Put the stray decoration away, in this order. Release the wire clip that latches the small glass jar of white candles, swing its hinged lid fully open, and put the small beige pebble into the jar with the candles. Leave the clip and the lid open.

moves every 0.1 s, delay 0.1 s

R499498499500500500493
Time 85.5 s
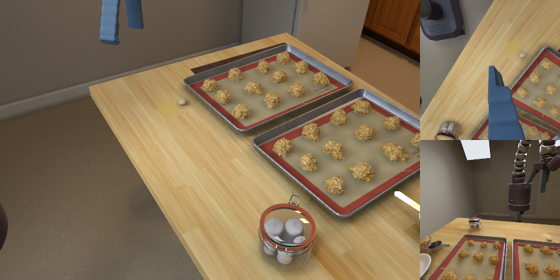C541 R458606476500600501526499596116e423492443

R502499494500495500500
R507501486499488500488
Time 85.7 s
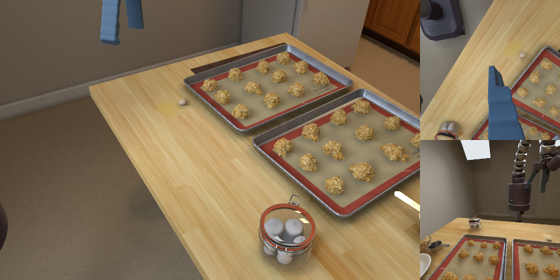C541 R458606476500600501525499597110e423493443

R513503478498480499500
R517505472498473499492
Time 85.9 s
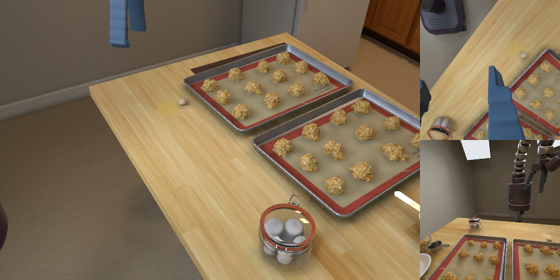C541 R460607473500600500514500599103e425493442

R520506468498469499500
R522506466498468499493
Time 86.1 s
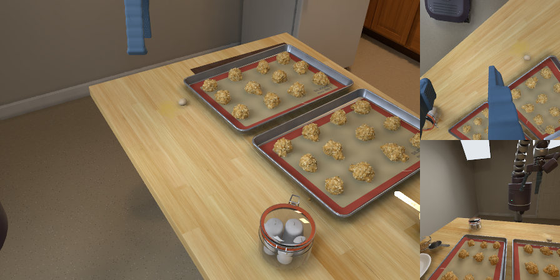C541 R464609466501600499492502600095e428493438

R523506466498467498500
R523506465497466498493
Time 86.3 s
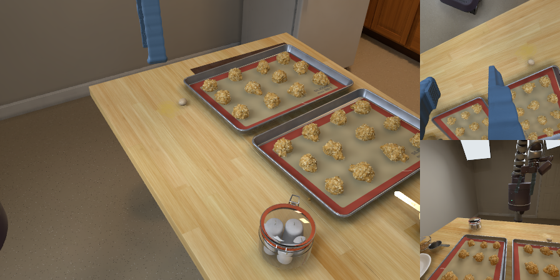C541 R470611459502600498468503595088e432493434

R522506465496466499500
R522507466496466499493
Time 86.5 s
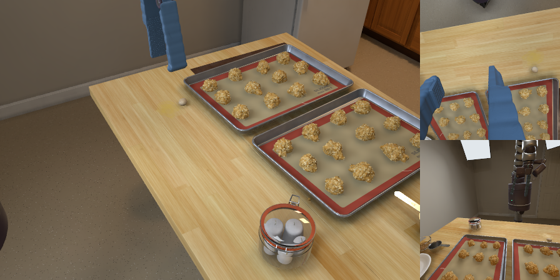C541 R475613451504600497445505583081e436494429

R523508466496466499500
R522507465496467499492
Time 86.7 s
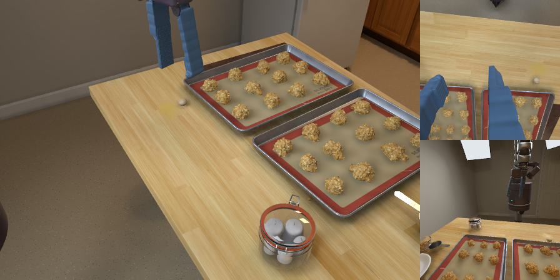C541 R480615444505600496425507566075e440495424

R522507464496467500500
R522508465495466500493
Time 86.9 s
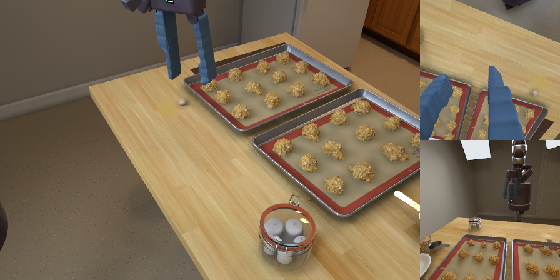C541 R486617437507600495411508545067e444497418

R522508466495466500500
R521508466495467500493
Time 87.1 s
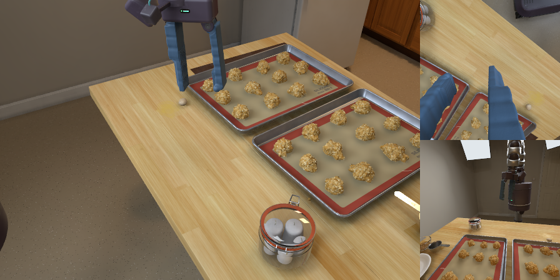C541 R491619429508599493402509520060e448499413

R522509465495467500500
R522509465494467500493
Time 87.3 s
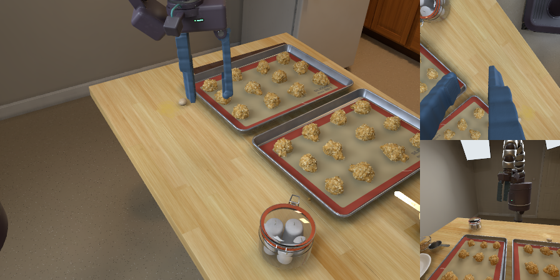C541 R496621422509599492401509495054e451501408

R522509466494467500500
R523509467494467500492
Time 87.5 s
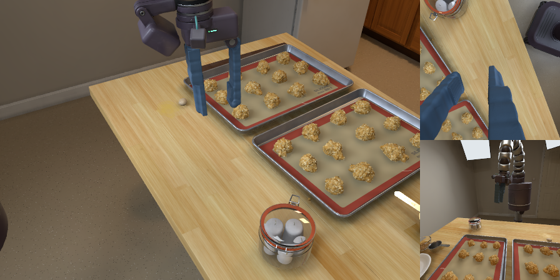C541 R501624415510599491405507470047e454504403

R523509466494467500500
R522509467494468501493
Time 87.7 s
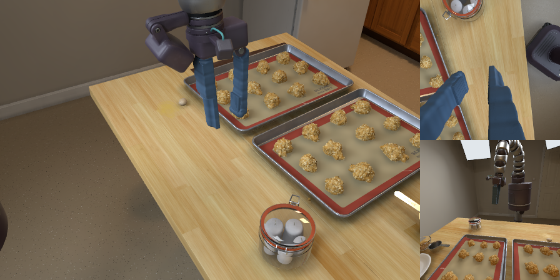C541 R506626407512599490415504447039e457507399

R522510467493468501500
R523512467493468501493
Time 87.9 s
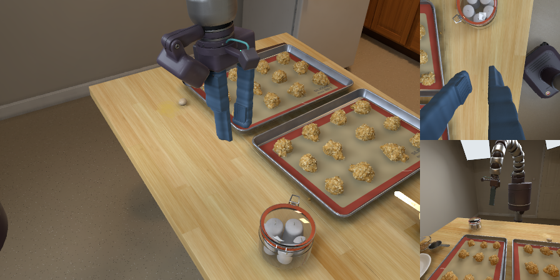C541 R511628400513599489431500428032e460510394

R523512467493468501500
R522512468493468501500
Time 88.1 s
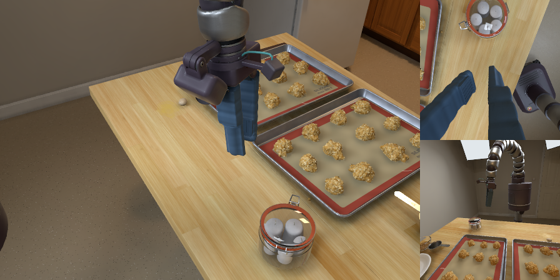C541 R516632393514598487451495413026e463514391

R521514469493472500500
R522517469494478500500
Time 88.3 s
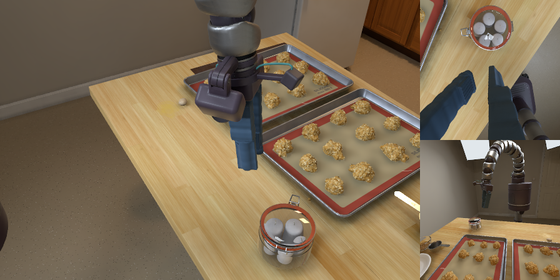C541 R521635386515598486472490404026e466517388

R519519473496486499500
R514520480498494498500
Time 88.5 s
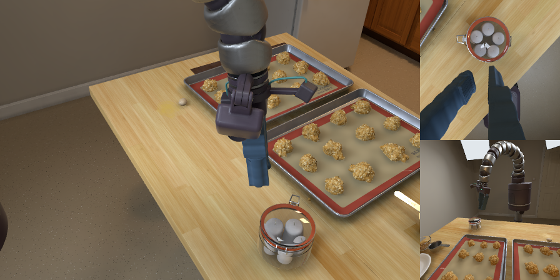C541 R526639380516598485487487402026e468522386

R508514488
R503504496
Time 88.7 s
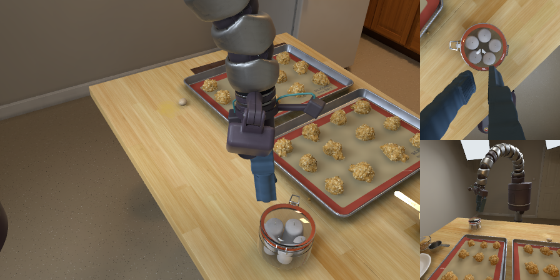C541 R528644376516597484490486402026e471527385

hold
R499498500500500499500
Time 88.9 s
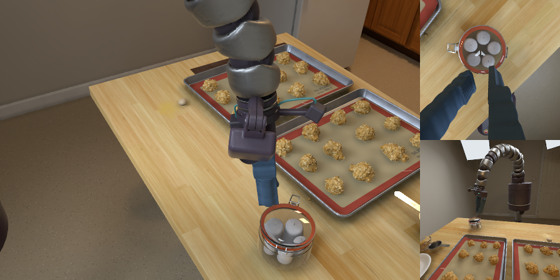C541 R529645375517597484489486402026e471528384

hold
hold
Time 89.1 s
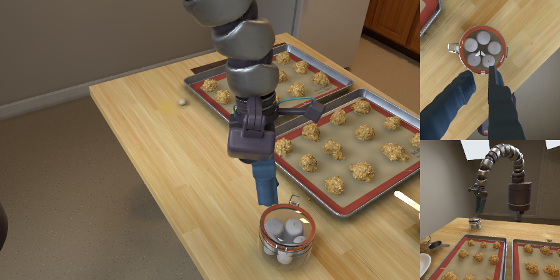C541 R529645375518597484489486402026e471528384

R509501501499500499500
R523506502498501498500
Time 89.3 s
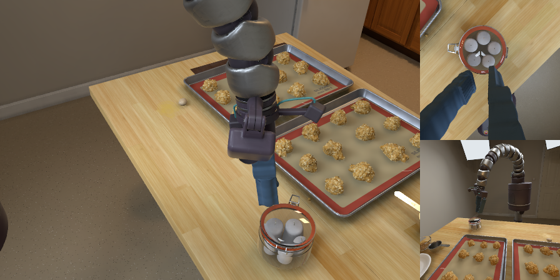C541 R529645375518597484489486402026e471528384

R533512504497501497500
R537518505496501496500
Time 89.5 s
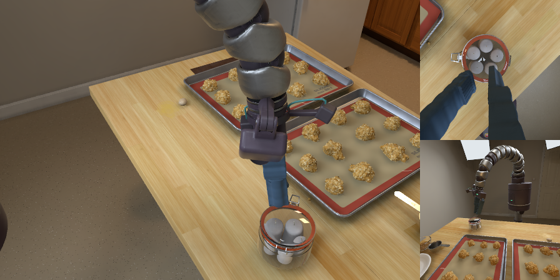C541 R535647376518597483488485402026e474532387

R532521504495500496500
R522521503496500496500e513531514
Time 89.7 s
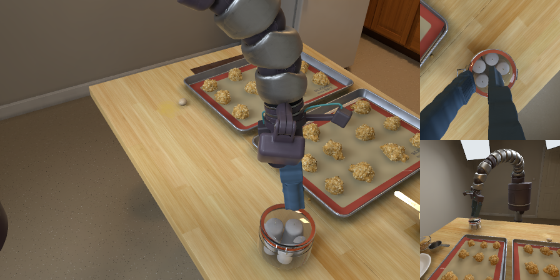C541 R544651378520596480488482402026e478539393

R511517501498500496500e508519505
R503513499499500497508e504511500
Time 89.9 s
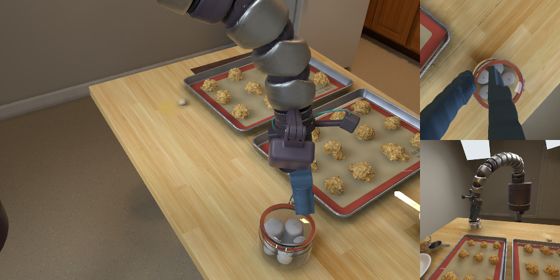C541 R548655378521595477487480403026e482547396

R499506499499499498500
R498502500498498499517
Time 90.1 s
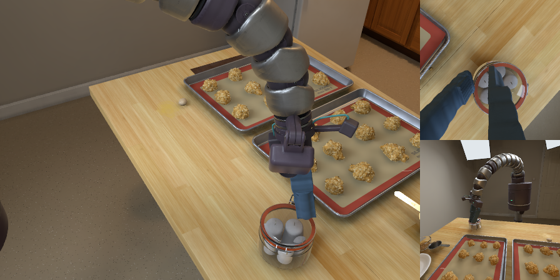C541 R549657378523595476487479403032e482549396

R498502500498499499500
R497503499498501500513
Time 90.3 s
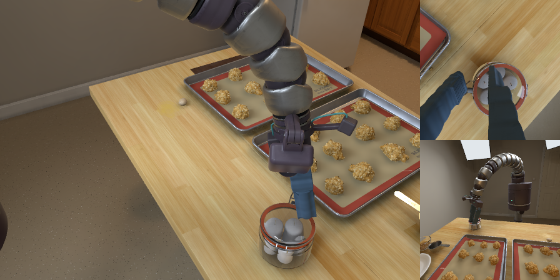C541 R549657378523594475488478403045e482549397

R497502499498502500500
R497502499499501500507
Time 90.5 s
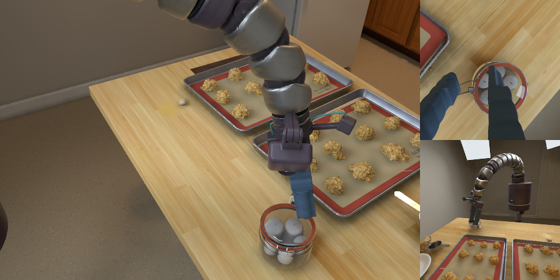C541 R549657378523594474487476404055e482549398

R499500499495500501500
R502497500488499502505
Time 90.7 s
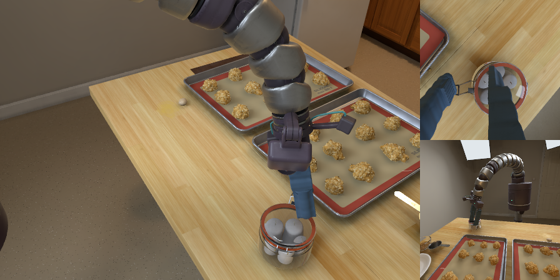C541 R549657378523593472486475404061e482550399

R504496502484498501500
R503497503484498500504
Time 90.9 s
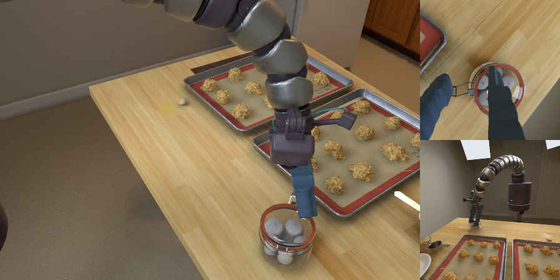C541 R550657379522590463488465407066e483553404

R501498502484498500500
R501498502485498499503
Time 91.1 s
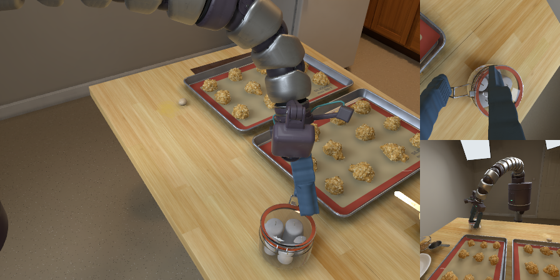C541 R551656379522586454489455411070e482558410

R499500501486498499500
R500499500487499499495
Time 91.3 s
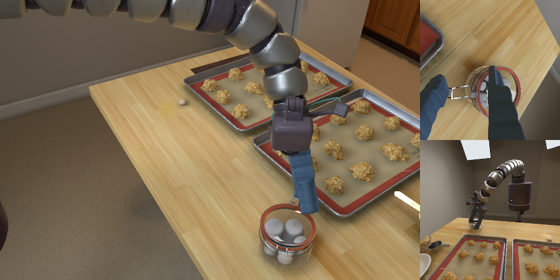C541 R551657380523581445490446416073e481564416

R498497500491499501500e498523512
R498491501495499502500
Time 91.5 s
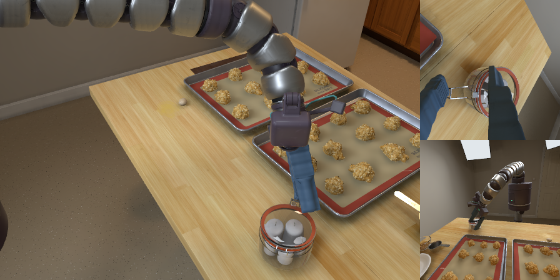C541 R551657381523576439491439421070e480570421

R495489494498500503500
R491495483499500503500
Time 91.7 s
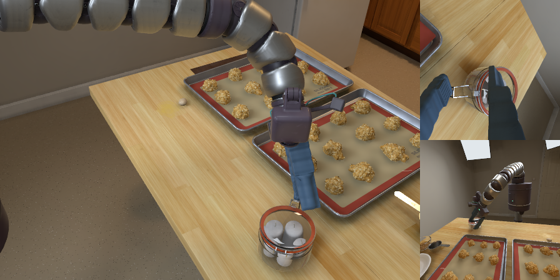C541 R551654381522575437492437422068e480571422

R491499480
R495499489500500501500
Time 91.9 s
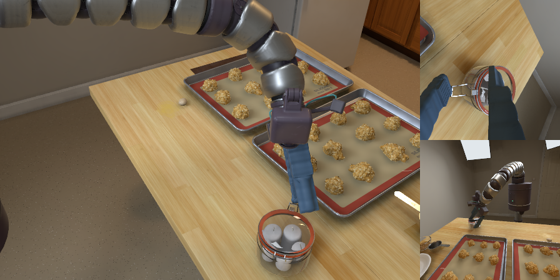C541 R549654377521575437494437423068e481569420

hold
R498499499
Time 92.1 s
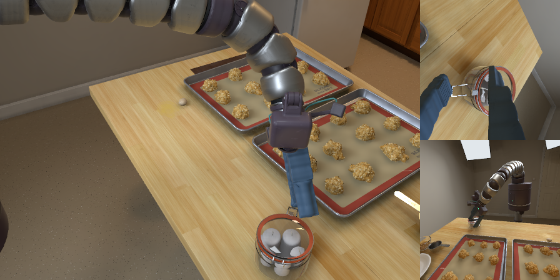C541 R549654375520575437494437423068e481567419

hold
R498498499
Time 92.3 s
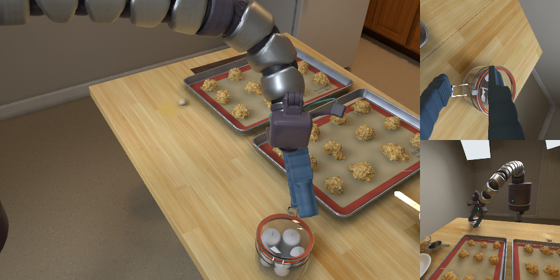C541 R549654375520575437494437423068e481567419

hold
R497497498
R497496498
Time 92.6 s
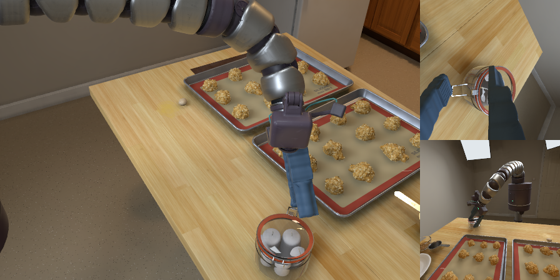C541 R549654375520575437494437423068e481567419

hold
hold
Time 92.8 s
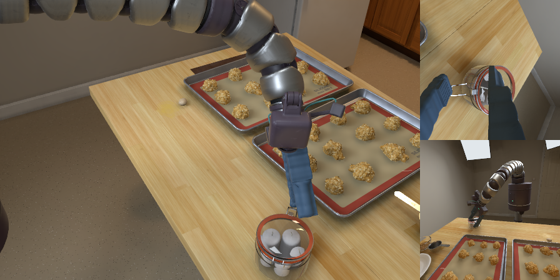C541 R548654375520575437494437423068e481566419

hold
R499494499500499500500
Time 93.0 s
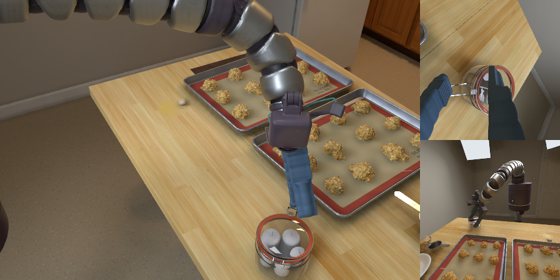C541 R548654375520575437494437423068e481566419

R499492498500498500500
R497493494
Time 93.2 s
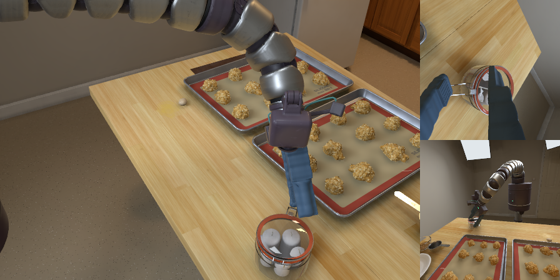C541 R548653375520575437495437423068e481565419

R495496489
R494501487
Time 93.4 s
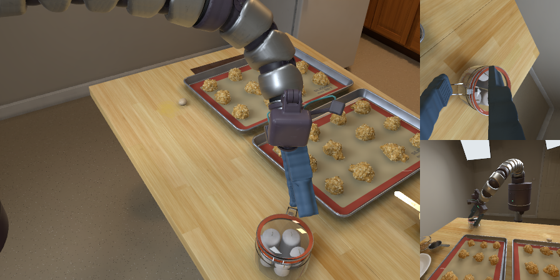C541 R548652373521575437495437423068e481563418

R494504488
R496506492
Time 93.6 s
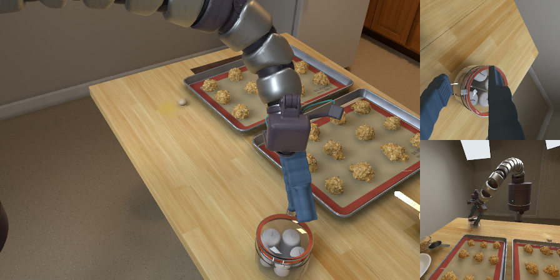C541 R547653371521575437496437423068e481561416

R497506495
R498504498
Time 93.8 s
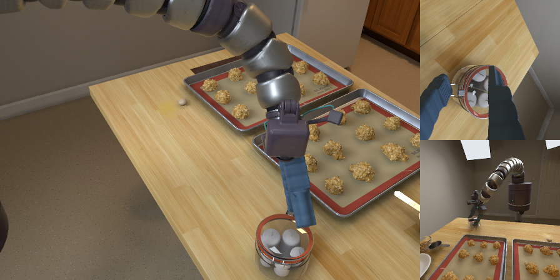C541 R546655369521575437495437423068e481562415

hold
hold
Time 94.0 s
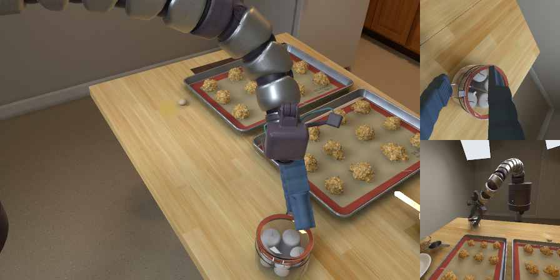C541 R546656369521575437495437423068e481563415

hold
R497496496
R496494493
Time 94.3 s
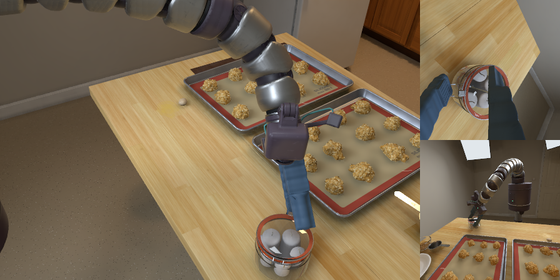C541 R546656369521575437495437423068e481563415

R496493492
R497493494
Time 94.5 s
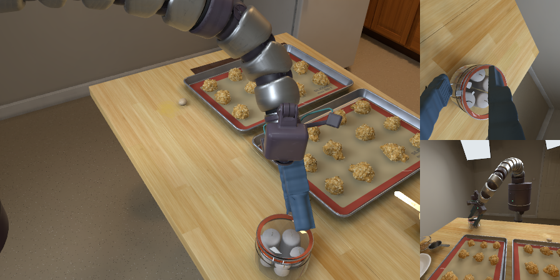C541 R546655368521575437496437423068e481561414

R498491496
R499489498
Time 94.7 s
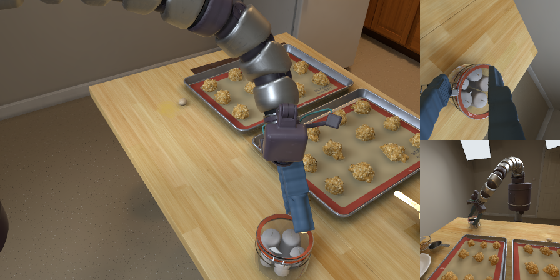C541 R545654367521575437496437423068e481560413

R499482497
R498476496
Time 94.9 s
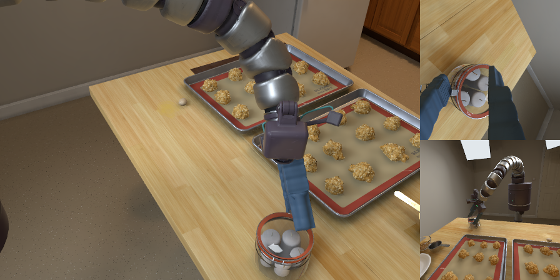C541 R545652367521575438496437423068e481558413

R496473492502501501500
R493472487505502503500
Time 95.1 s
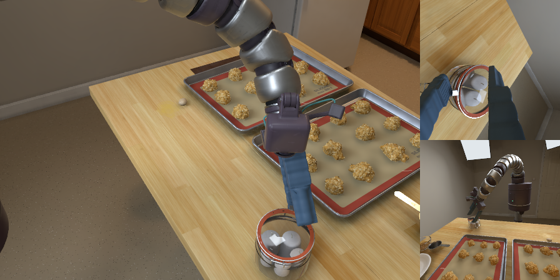C541 R545647366522575438496437423068e480553412

R492470480507502504500
R490472475508503505500
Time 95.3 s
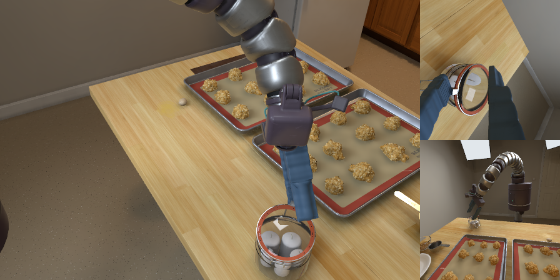C541 R544641364520577440496439421068e480546408

R487475470508503505500
R485480466508503504500
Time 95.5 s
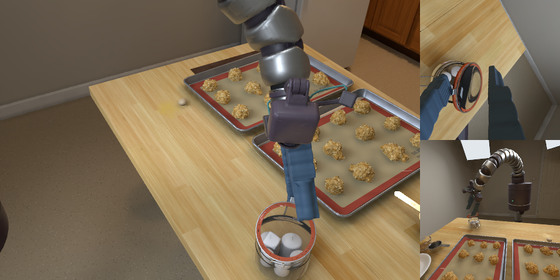C541 R542636359516581444497444417068e480539401

R484487464508503504500
R484490464509503504500
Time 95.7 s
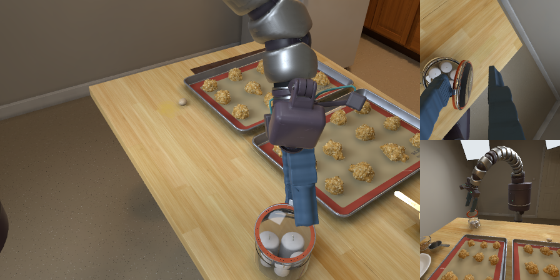C541 R540632351513585449497449414068e480532393

R485495466508503504500e500495465
R486497469507503504500
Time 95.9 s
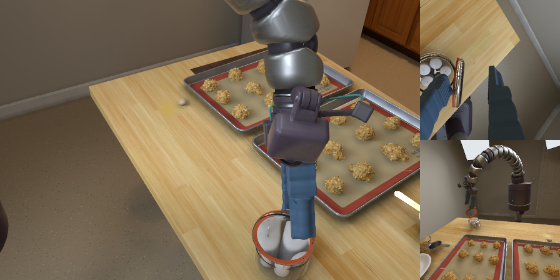C541 R536630344510589455497455411068e479528384

R489500478505502502500
R493500484503502501500e503496479
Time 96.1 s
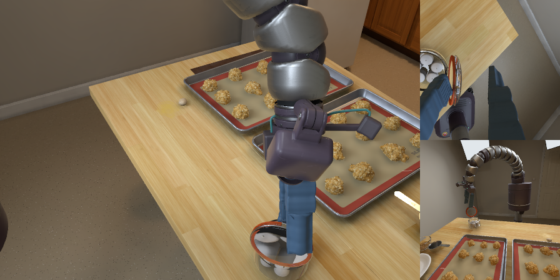C541 R534629337506591460496460408068e479528376

R494500487502502501500e505495480
R489500493503501502500e501494484
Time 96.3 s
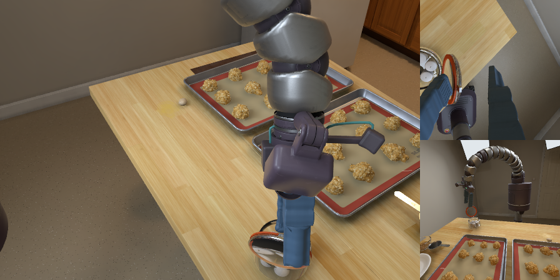C541 R533630333505592462495462408068e479526372

R486495511502499501500
R485492531502497501503
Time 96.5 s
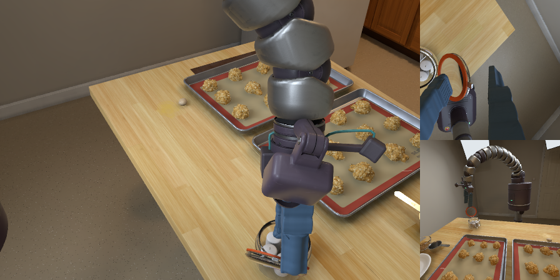C541 R531630332503593463495463407068e479525369

R482496547502493502503
R483502553503491502495
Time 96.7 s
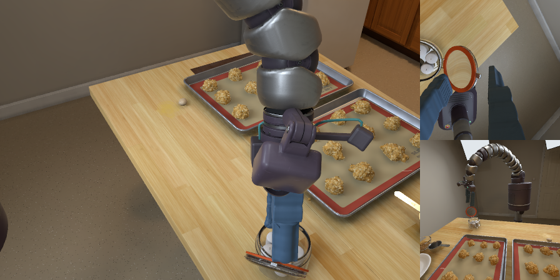C541 R528629338504593464497464407069e477521372

R483505556503491503500
R483506558503491503500
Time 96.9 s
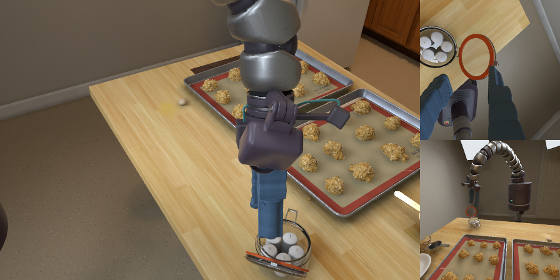C541 R524630349506594465504465406065e474518379

R483508557503490503500
R484508558503490503496
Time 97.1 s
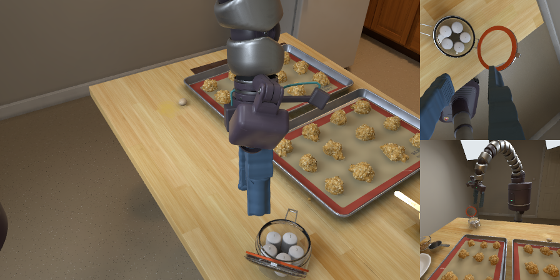C541 R520631361507594467511466407064e471517387

R484508557503490503500
R483509558503490503500
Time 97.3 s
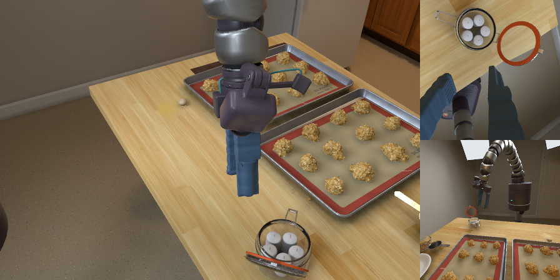C541 R517633373508595468519468407060e469517395

R483508556503490502500
R484508557503490502496
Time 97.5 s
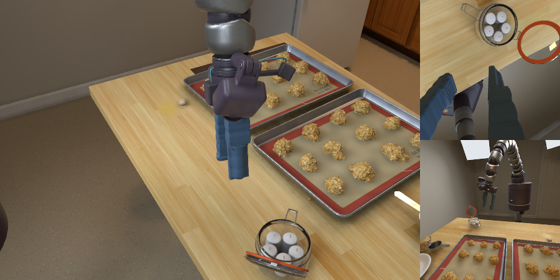C541 R514635386508595470526469409060e467518403

R485508557503490502500
R485509558503490502500
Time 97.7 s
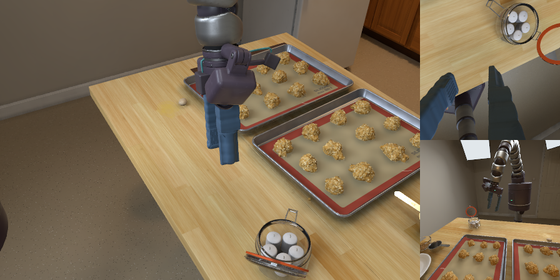C541 R510638398509596472534471411056e464518411

R485510557503490501500
R485511556503490501497
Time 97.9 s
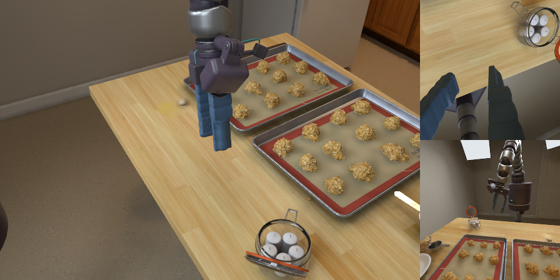C541 R507640410510596474541472413056e462520419

R485511555503490501507
R485511556503490501500
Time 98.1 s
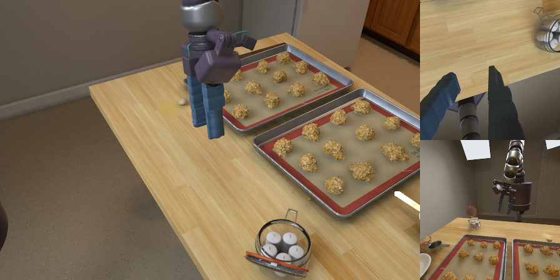C541 R504642423511596476547473416053e459522427

R484511557503490501500
R484511556503490501496
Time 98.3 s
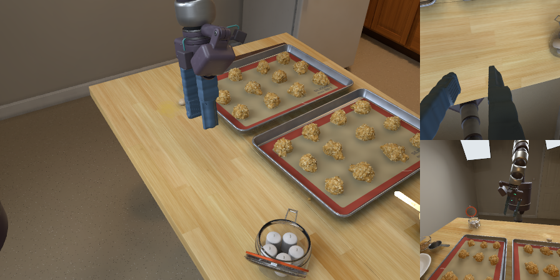C541 R501645435512597478554475419053e456525435

R485511555503489500500
R485513555502490500497
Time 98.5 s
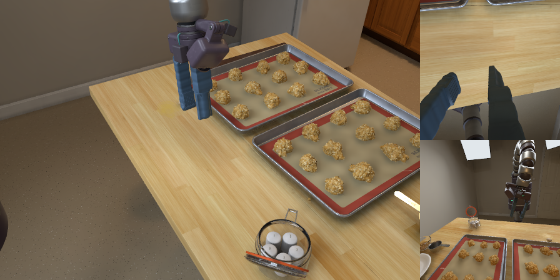C541 R498648448513597480560476423050e453528442

R485513555502490500500
R486513557503490500500
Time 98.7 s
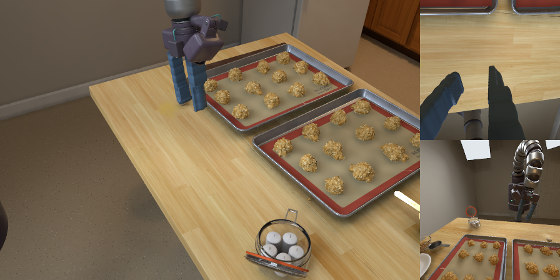C541 R494651459514597481565477428047e450532449

R485514555503490500500
R486514554503491500500
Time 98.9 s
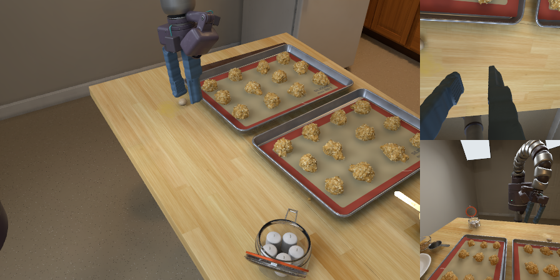C541 R491654472515597483571478433047e448537456

R486515552
R487515544502499499503
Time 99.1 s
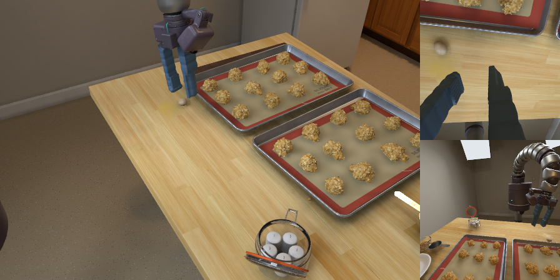C541 R489657484515598485575478438047e446543461

R490515533
R494511520
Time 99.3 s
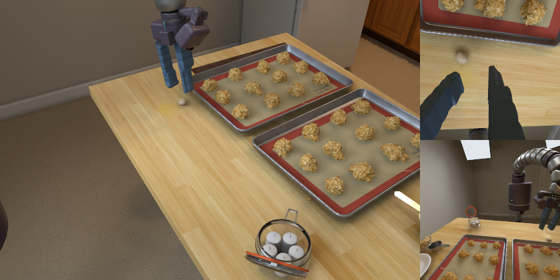C541 R486661494516598485576478438047e444551466

R498505509
R499499501501500500503
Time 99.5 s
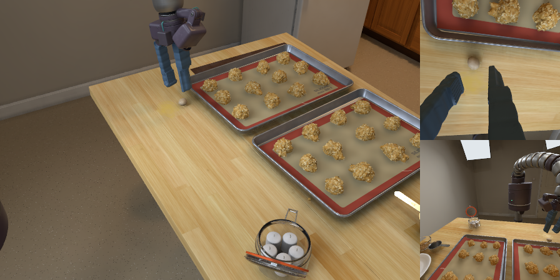C541 R484664499516598485575478438047e443556468

R499498499501500500503
R499499499501500499496
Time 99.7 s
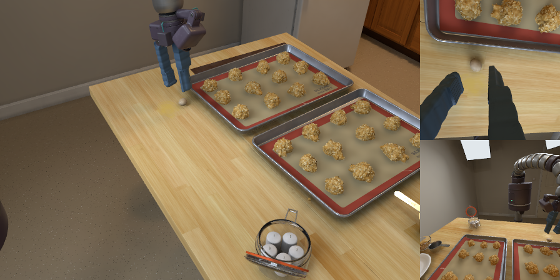C541 R484664499516598486575479438050e443557469

R499498499
hold
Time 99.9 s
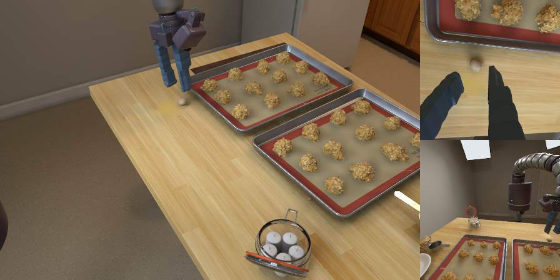C541 R484664499516598486575479438046e443557468

hold
hold
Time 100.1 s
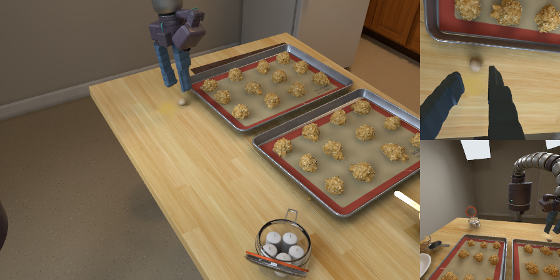C541 R484664499516598486575479438046e443556468

hold
hold
R499498500
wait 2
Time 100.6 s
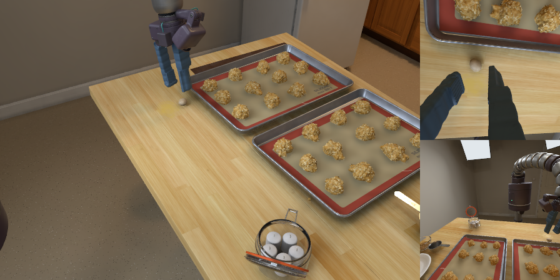C541 R484664499516598486575479438046e443556468

hold
R500513501500499500497
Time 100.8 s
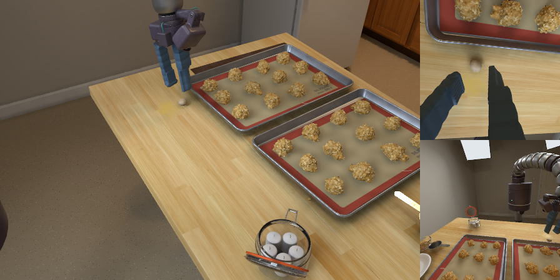C541 R484664500516598486575479438046e443556468

R500527502500499500496
R500532502
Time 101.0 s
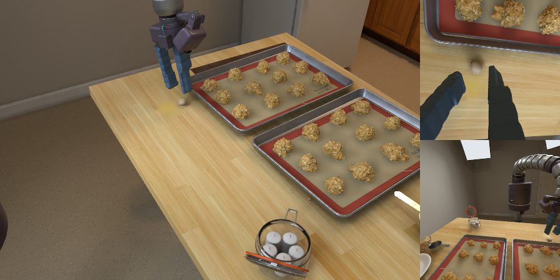C541 R485668500516598486576479439042e443559468

R499526501501500500491
R497517500
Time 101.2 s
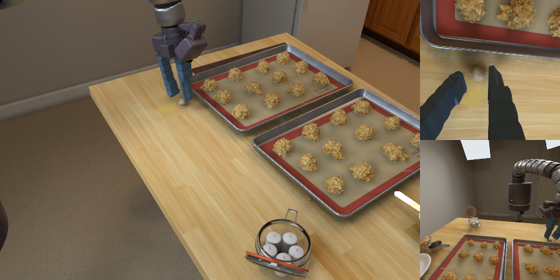C541 R485675501516598486576479439039e444567469

R497508501501500499496
R497502501
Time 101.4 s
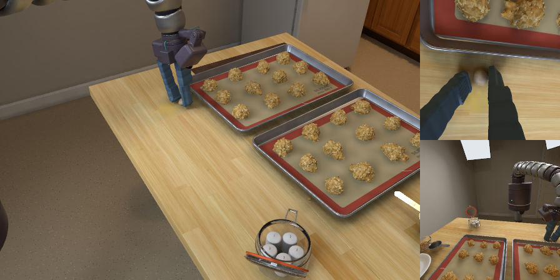C541 R485678501515598486576479438031e444572469

R498501501
R498500500500500500485
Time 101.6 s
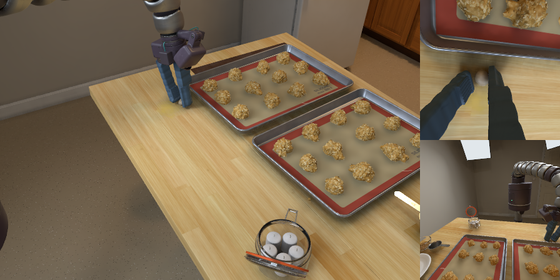C541 R484679501516598487576479438029e444572469

hold
hold
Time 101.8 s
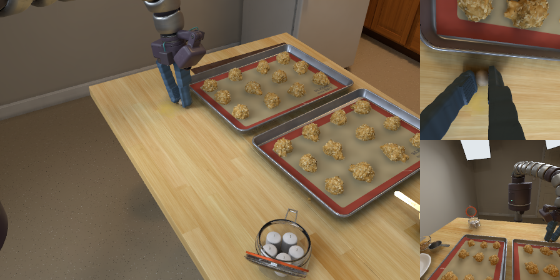C541 R484679501516598486576479438022e444572469

R499499499
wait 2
R501491492
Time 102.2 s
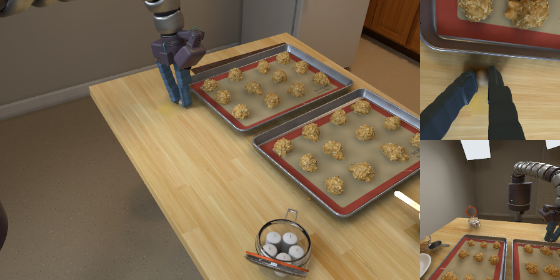C541 R484679501516598486576479438022e443573469

R505483482
R510478471
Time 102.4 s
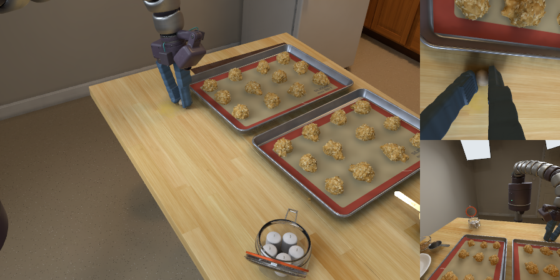C541 R485677499517598487576479438022e444571469

R512480462500501501500
R515482456500504501500
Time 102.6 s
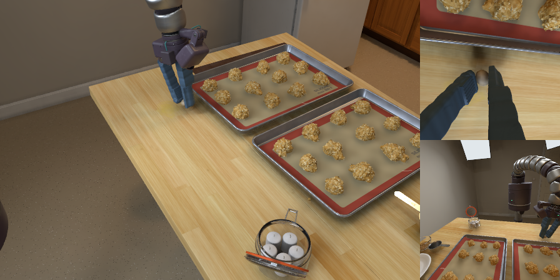C541 R488673492517598487576479438022e446562465

R516483451500508501500e516473479
R516486450500513502500
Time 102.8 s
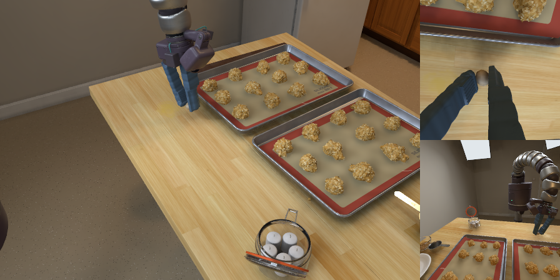C541 R491670482516598488573480435022e448555460

R516486452500518501500
R518488450500520501500
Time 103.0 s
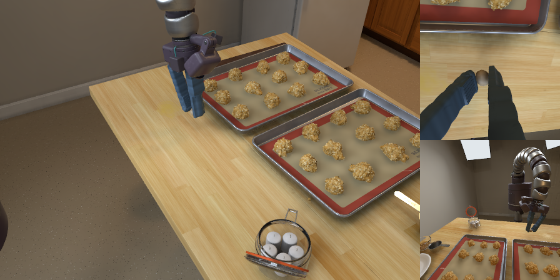C541 R495667471514598487566481427022e452549455

R516488449500519501500
R517488448500519501500
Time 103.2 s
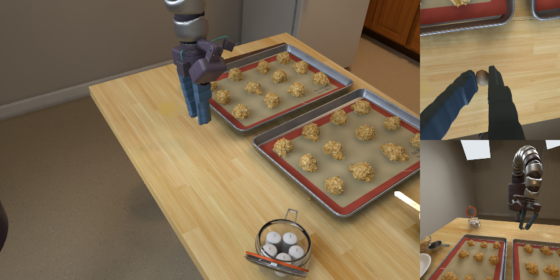C541 R499665461511598486555483418022e456546448

R517489450500519501500
R517491449499520501500
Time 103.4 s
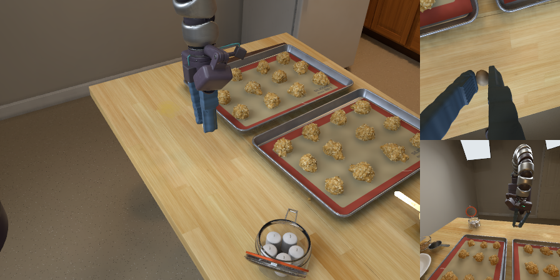C541 R503663450508599486543484411022e461542441

R516491450499519501500
R517491449499519501500
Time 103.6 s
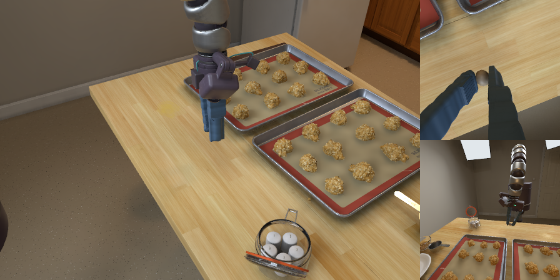C541 R507661439505599485529484406022e466541434

R517491450499519500500
R518491449499519500500
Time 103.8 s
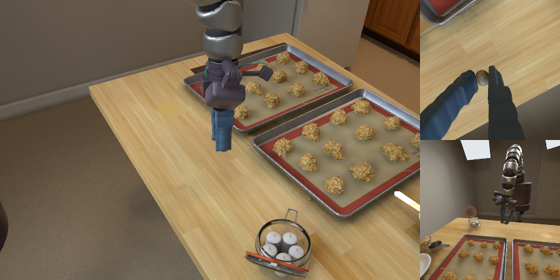C541 R511660428502599485516485402022e470540426

R517491450498519500500
R517492450498519500500
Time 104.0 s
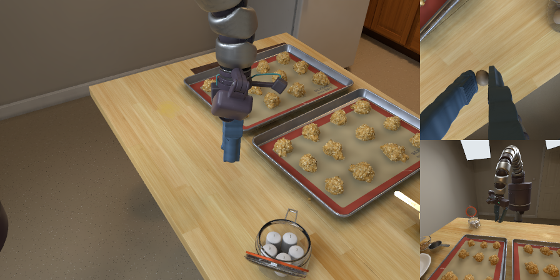C541 R515658417499599484501484401022e474540418

R516494450498518500500
R516494449497518500500
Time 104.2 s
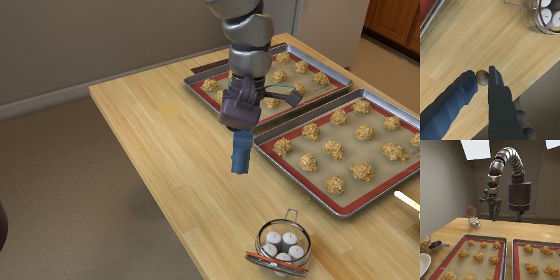C541 R519657406496599484487483402022e478540410

R517494450497519499500e514513474
R517494450497519499500e512515473
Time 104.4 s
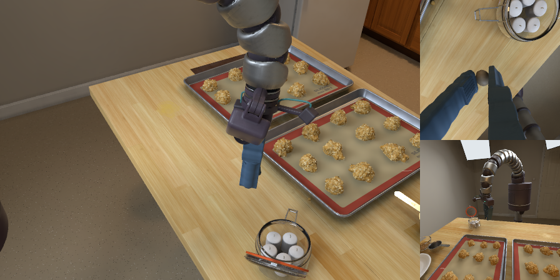C541 R523656395493598483474482405022e481542403

R517494449497518499500e513520475
R516496450497512499500
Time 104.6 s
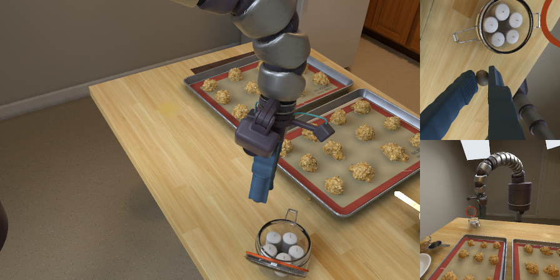C541 R527655384490598483460481411022e484545396

R516496454497505499500
R512499462
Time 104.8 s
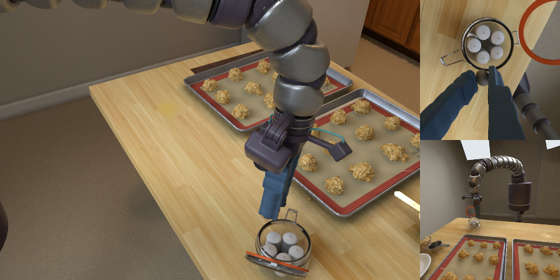C541 R531654373489598482453479414022e486549390

R509500471499500499500
R505499485
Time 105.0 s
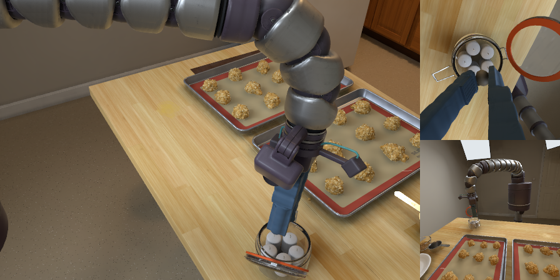C541 R533654365489598482452479415022e488554385

R500499495
hold
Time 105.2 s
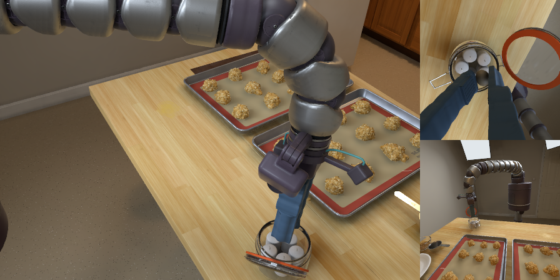C541 R534654363489598481452479415022e489555383

R499499500
R499501499
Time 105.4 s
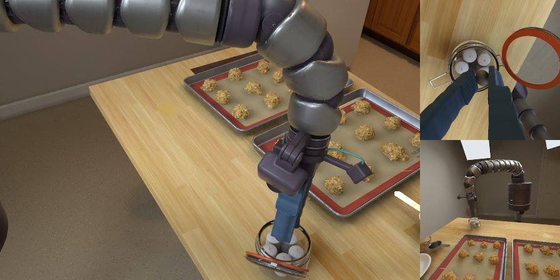C541 R534654363490598481452479415022e489555383

R499509498
R500517498
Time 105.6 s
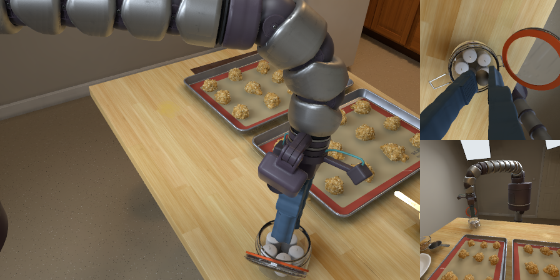C541 R534655363489598481452478415022e489555383

R501520498
R501518499
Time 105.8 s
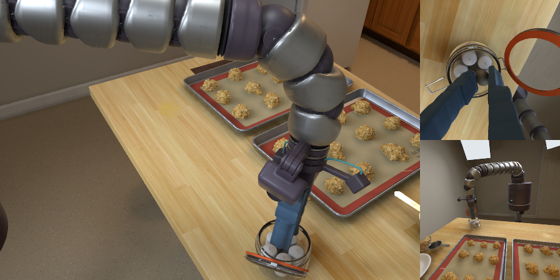C541 R535660362489598481452478415022e489560383

R498515499
R498511500
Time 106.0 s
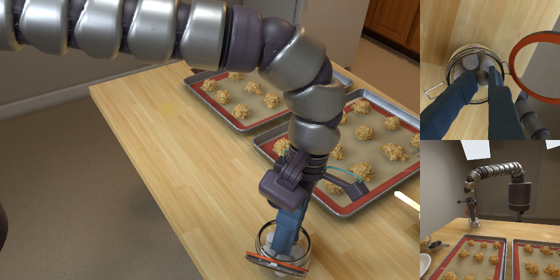C541 R535664362489598481452478415022e490564382

R499505500501500499500
hold
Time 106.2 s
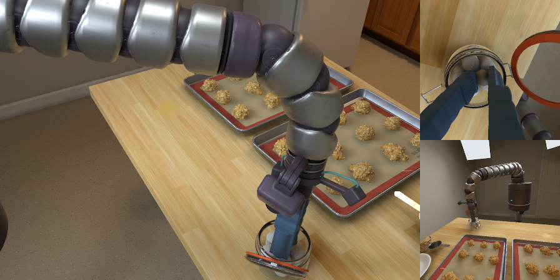C541 R535666362489598481452478415022e490566382

hold
R499501499500500500514
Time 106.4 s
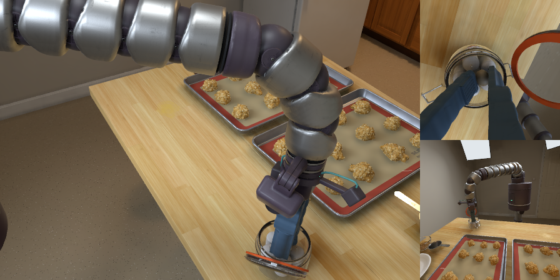C541 R535666362490598482452479415022e490566382

R499501499500500500506
hold
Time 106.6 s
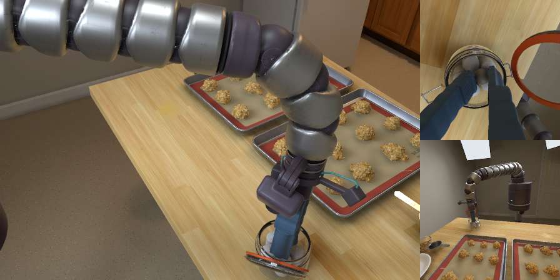C541 R535666362490598481452479415030e490566382

hold
R498501500
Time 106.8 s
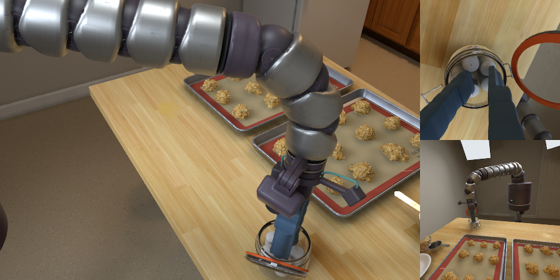C541 R535666362490598481452479415028e490566382

hold
R499497500
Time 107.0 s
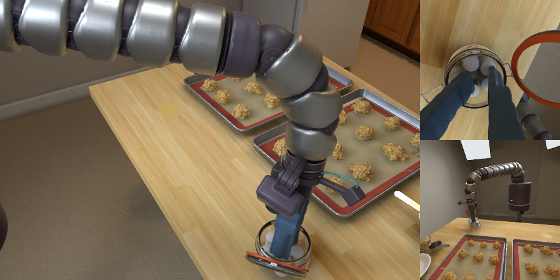C541 R535666362490598481452479415028e490566382

R499491499
R499481499
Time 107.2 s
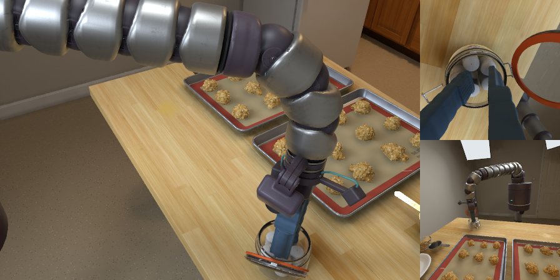C541 R535666363490598481452479415028e490565382

R498470499
R498465501500500501515
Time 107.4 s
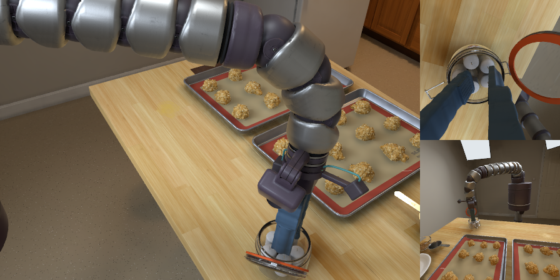C541 R535661362490598481452479415028e489562382

R500462504
R502461508500500501529
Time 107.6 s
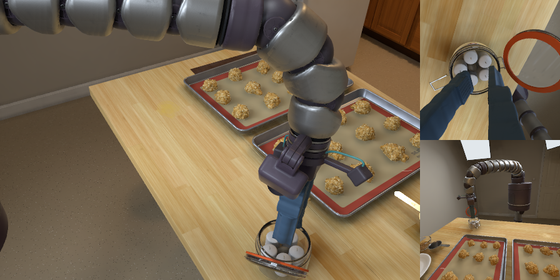C541 R535653363490598481452479415037e489555382

R504461513e501491509
R505463515500500501515
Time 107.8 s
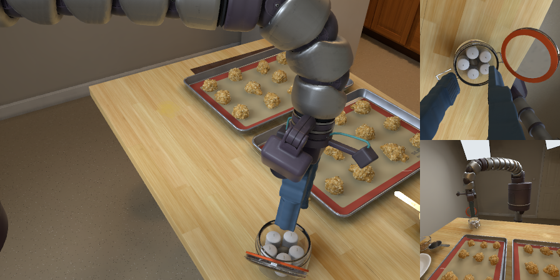C541 R536645365491598481452479415059e489549383

R504471514
R503480510e503508501
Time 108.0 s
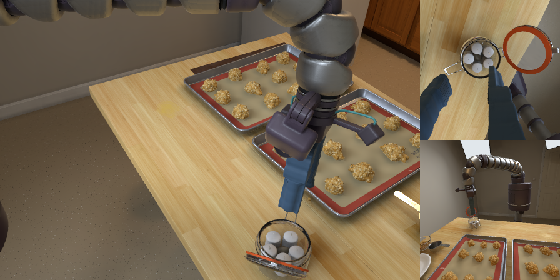C541 R537638369490598481453479415070e488546385

R500491505e502509498
R499496500
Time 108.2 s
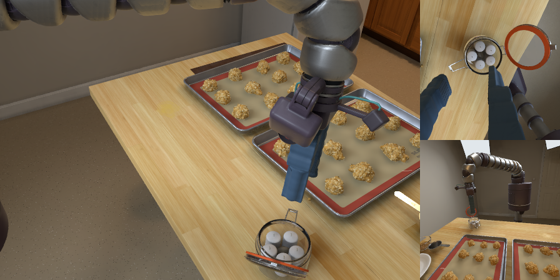C541 R538635370490598481453478415070e489546386

hold
R498499500
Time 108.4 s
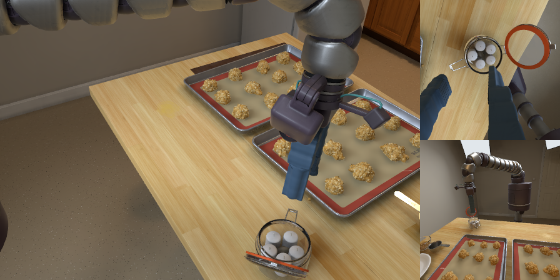C541 R538635371490598481453478415070e489547385

hold
hold
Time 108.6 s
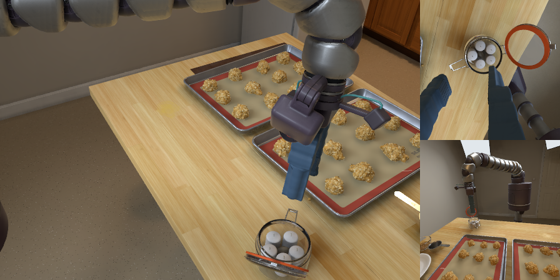C541 R538635371489598481453478415070e489547385

hold
R498499499
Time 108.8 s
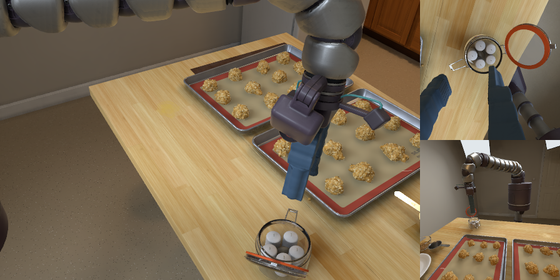C541 R538635371489598481453478415070e489547385

hold
hold
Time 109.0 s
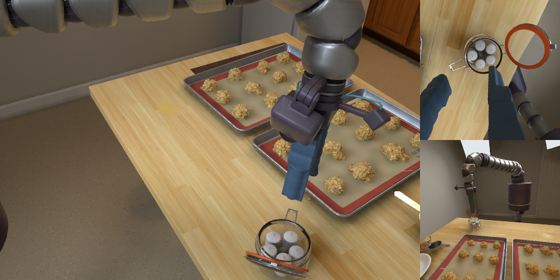C541 R538635371489598481453478415070e489547385

hold
hold
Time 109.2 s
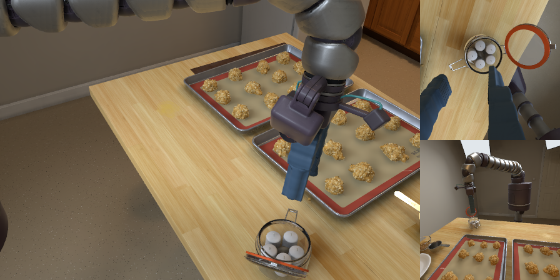C541 R538635371489598481453478415070e489547385

hold
hold
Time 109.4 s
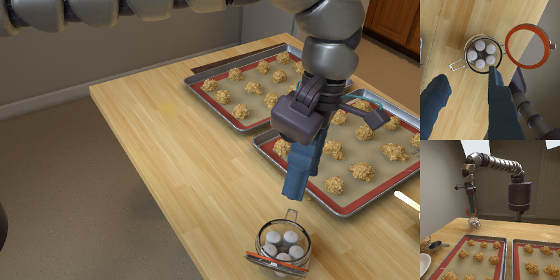C541 R538635371489598481453478415070e489547385

hold
hold
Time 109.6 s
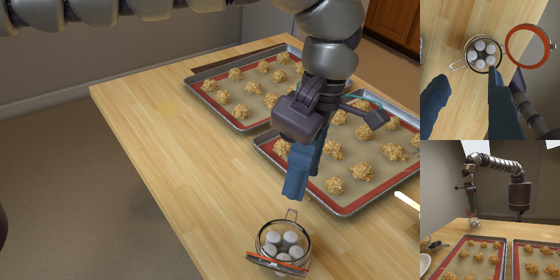C541 R538635371489598481453478415070e489547385

done
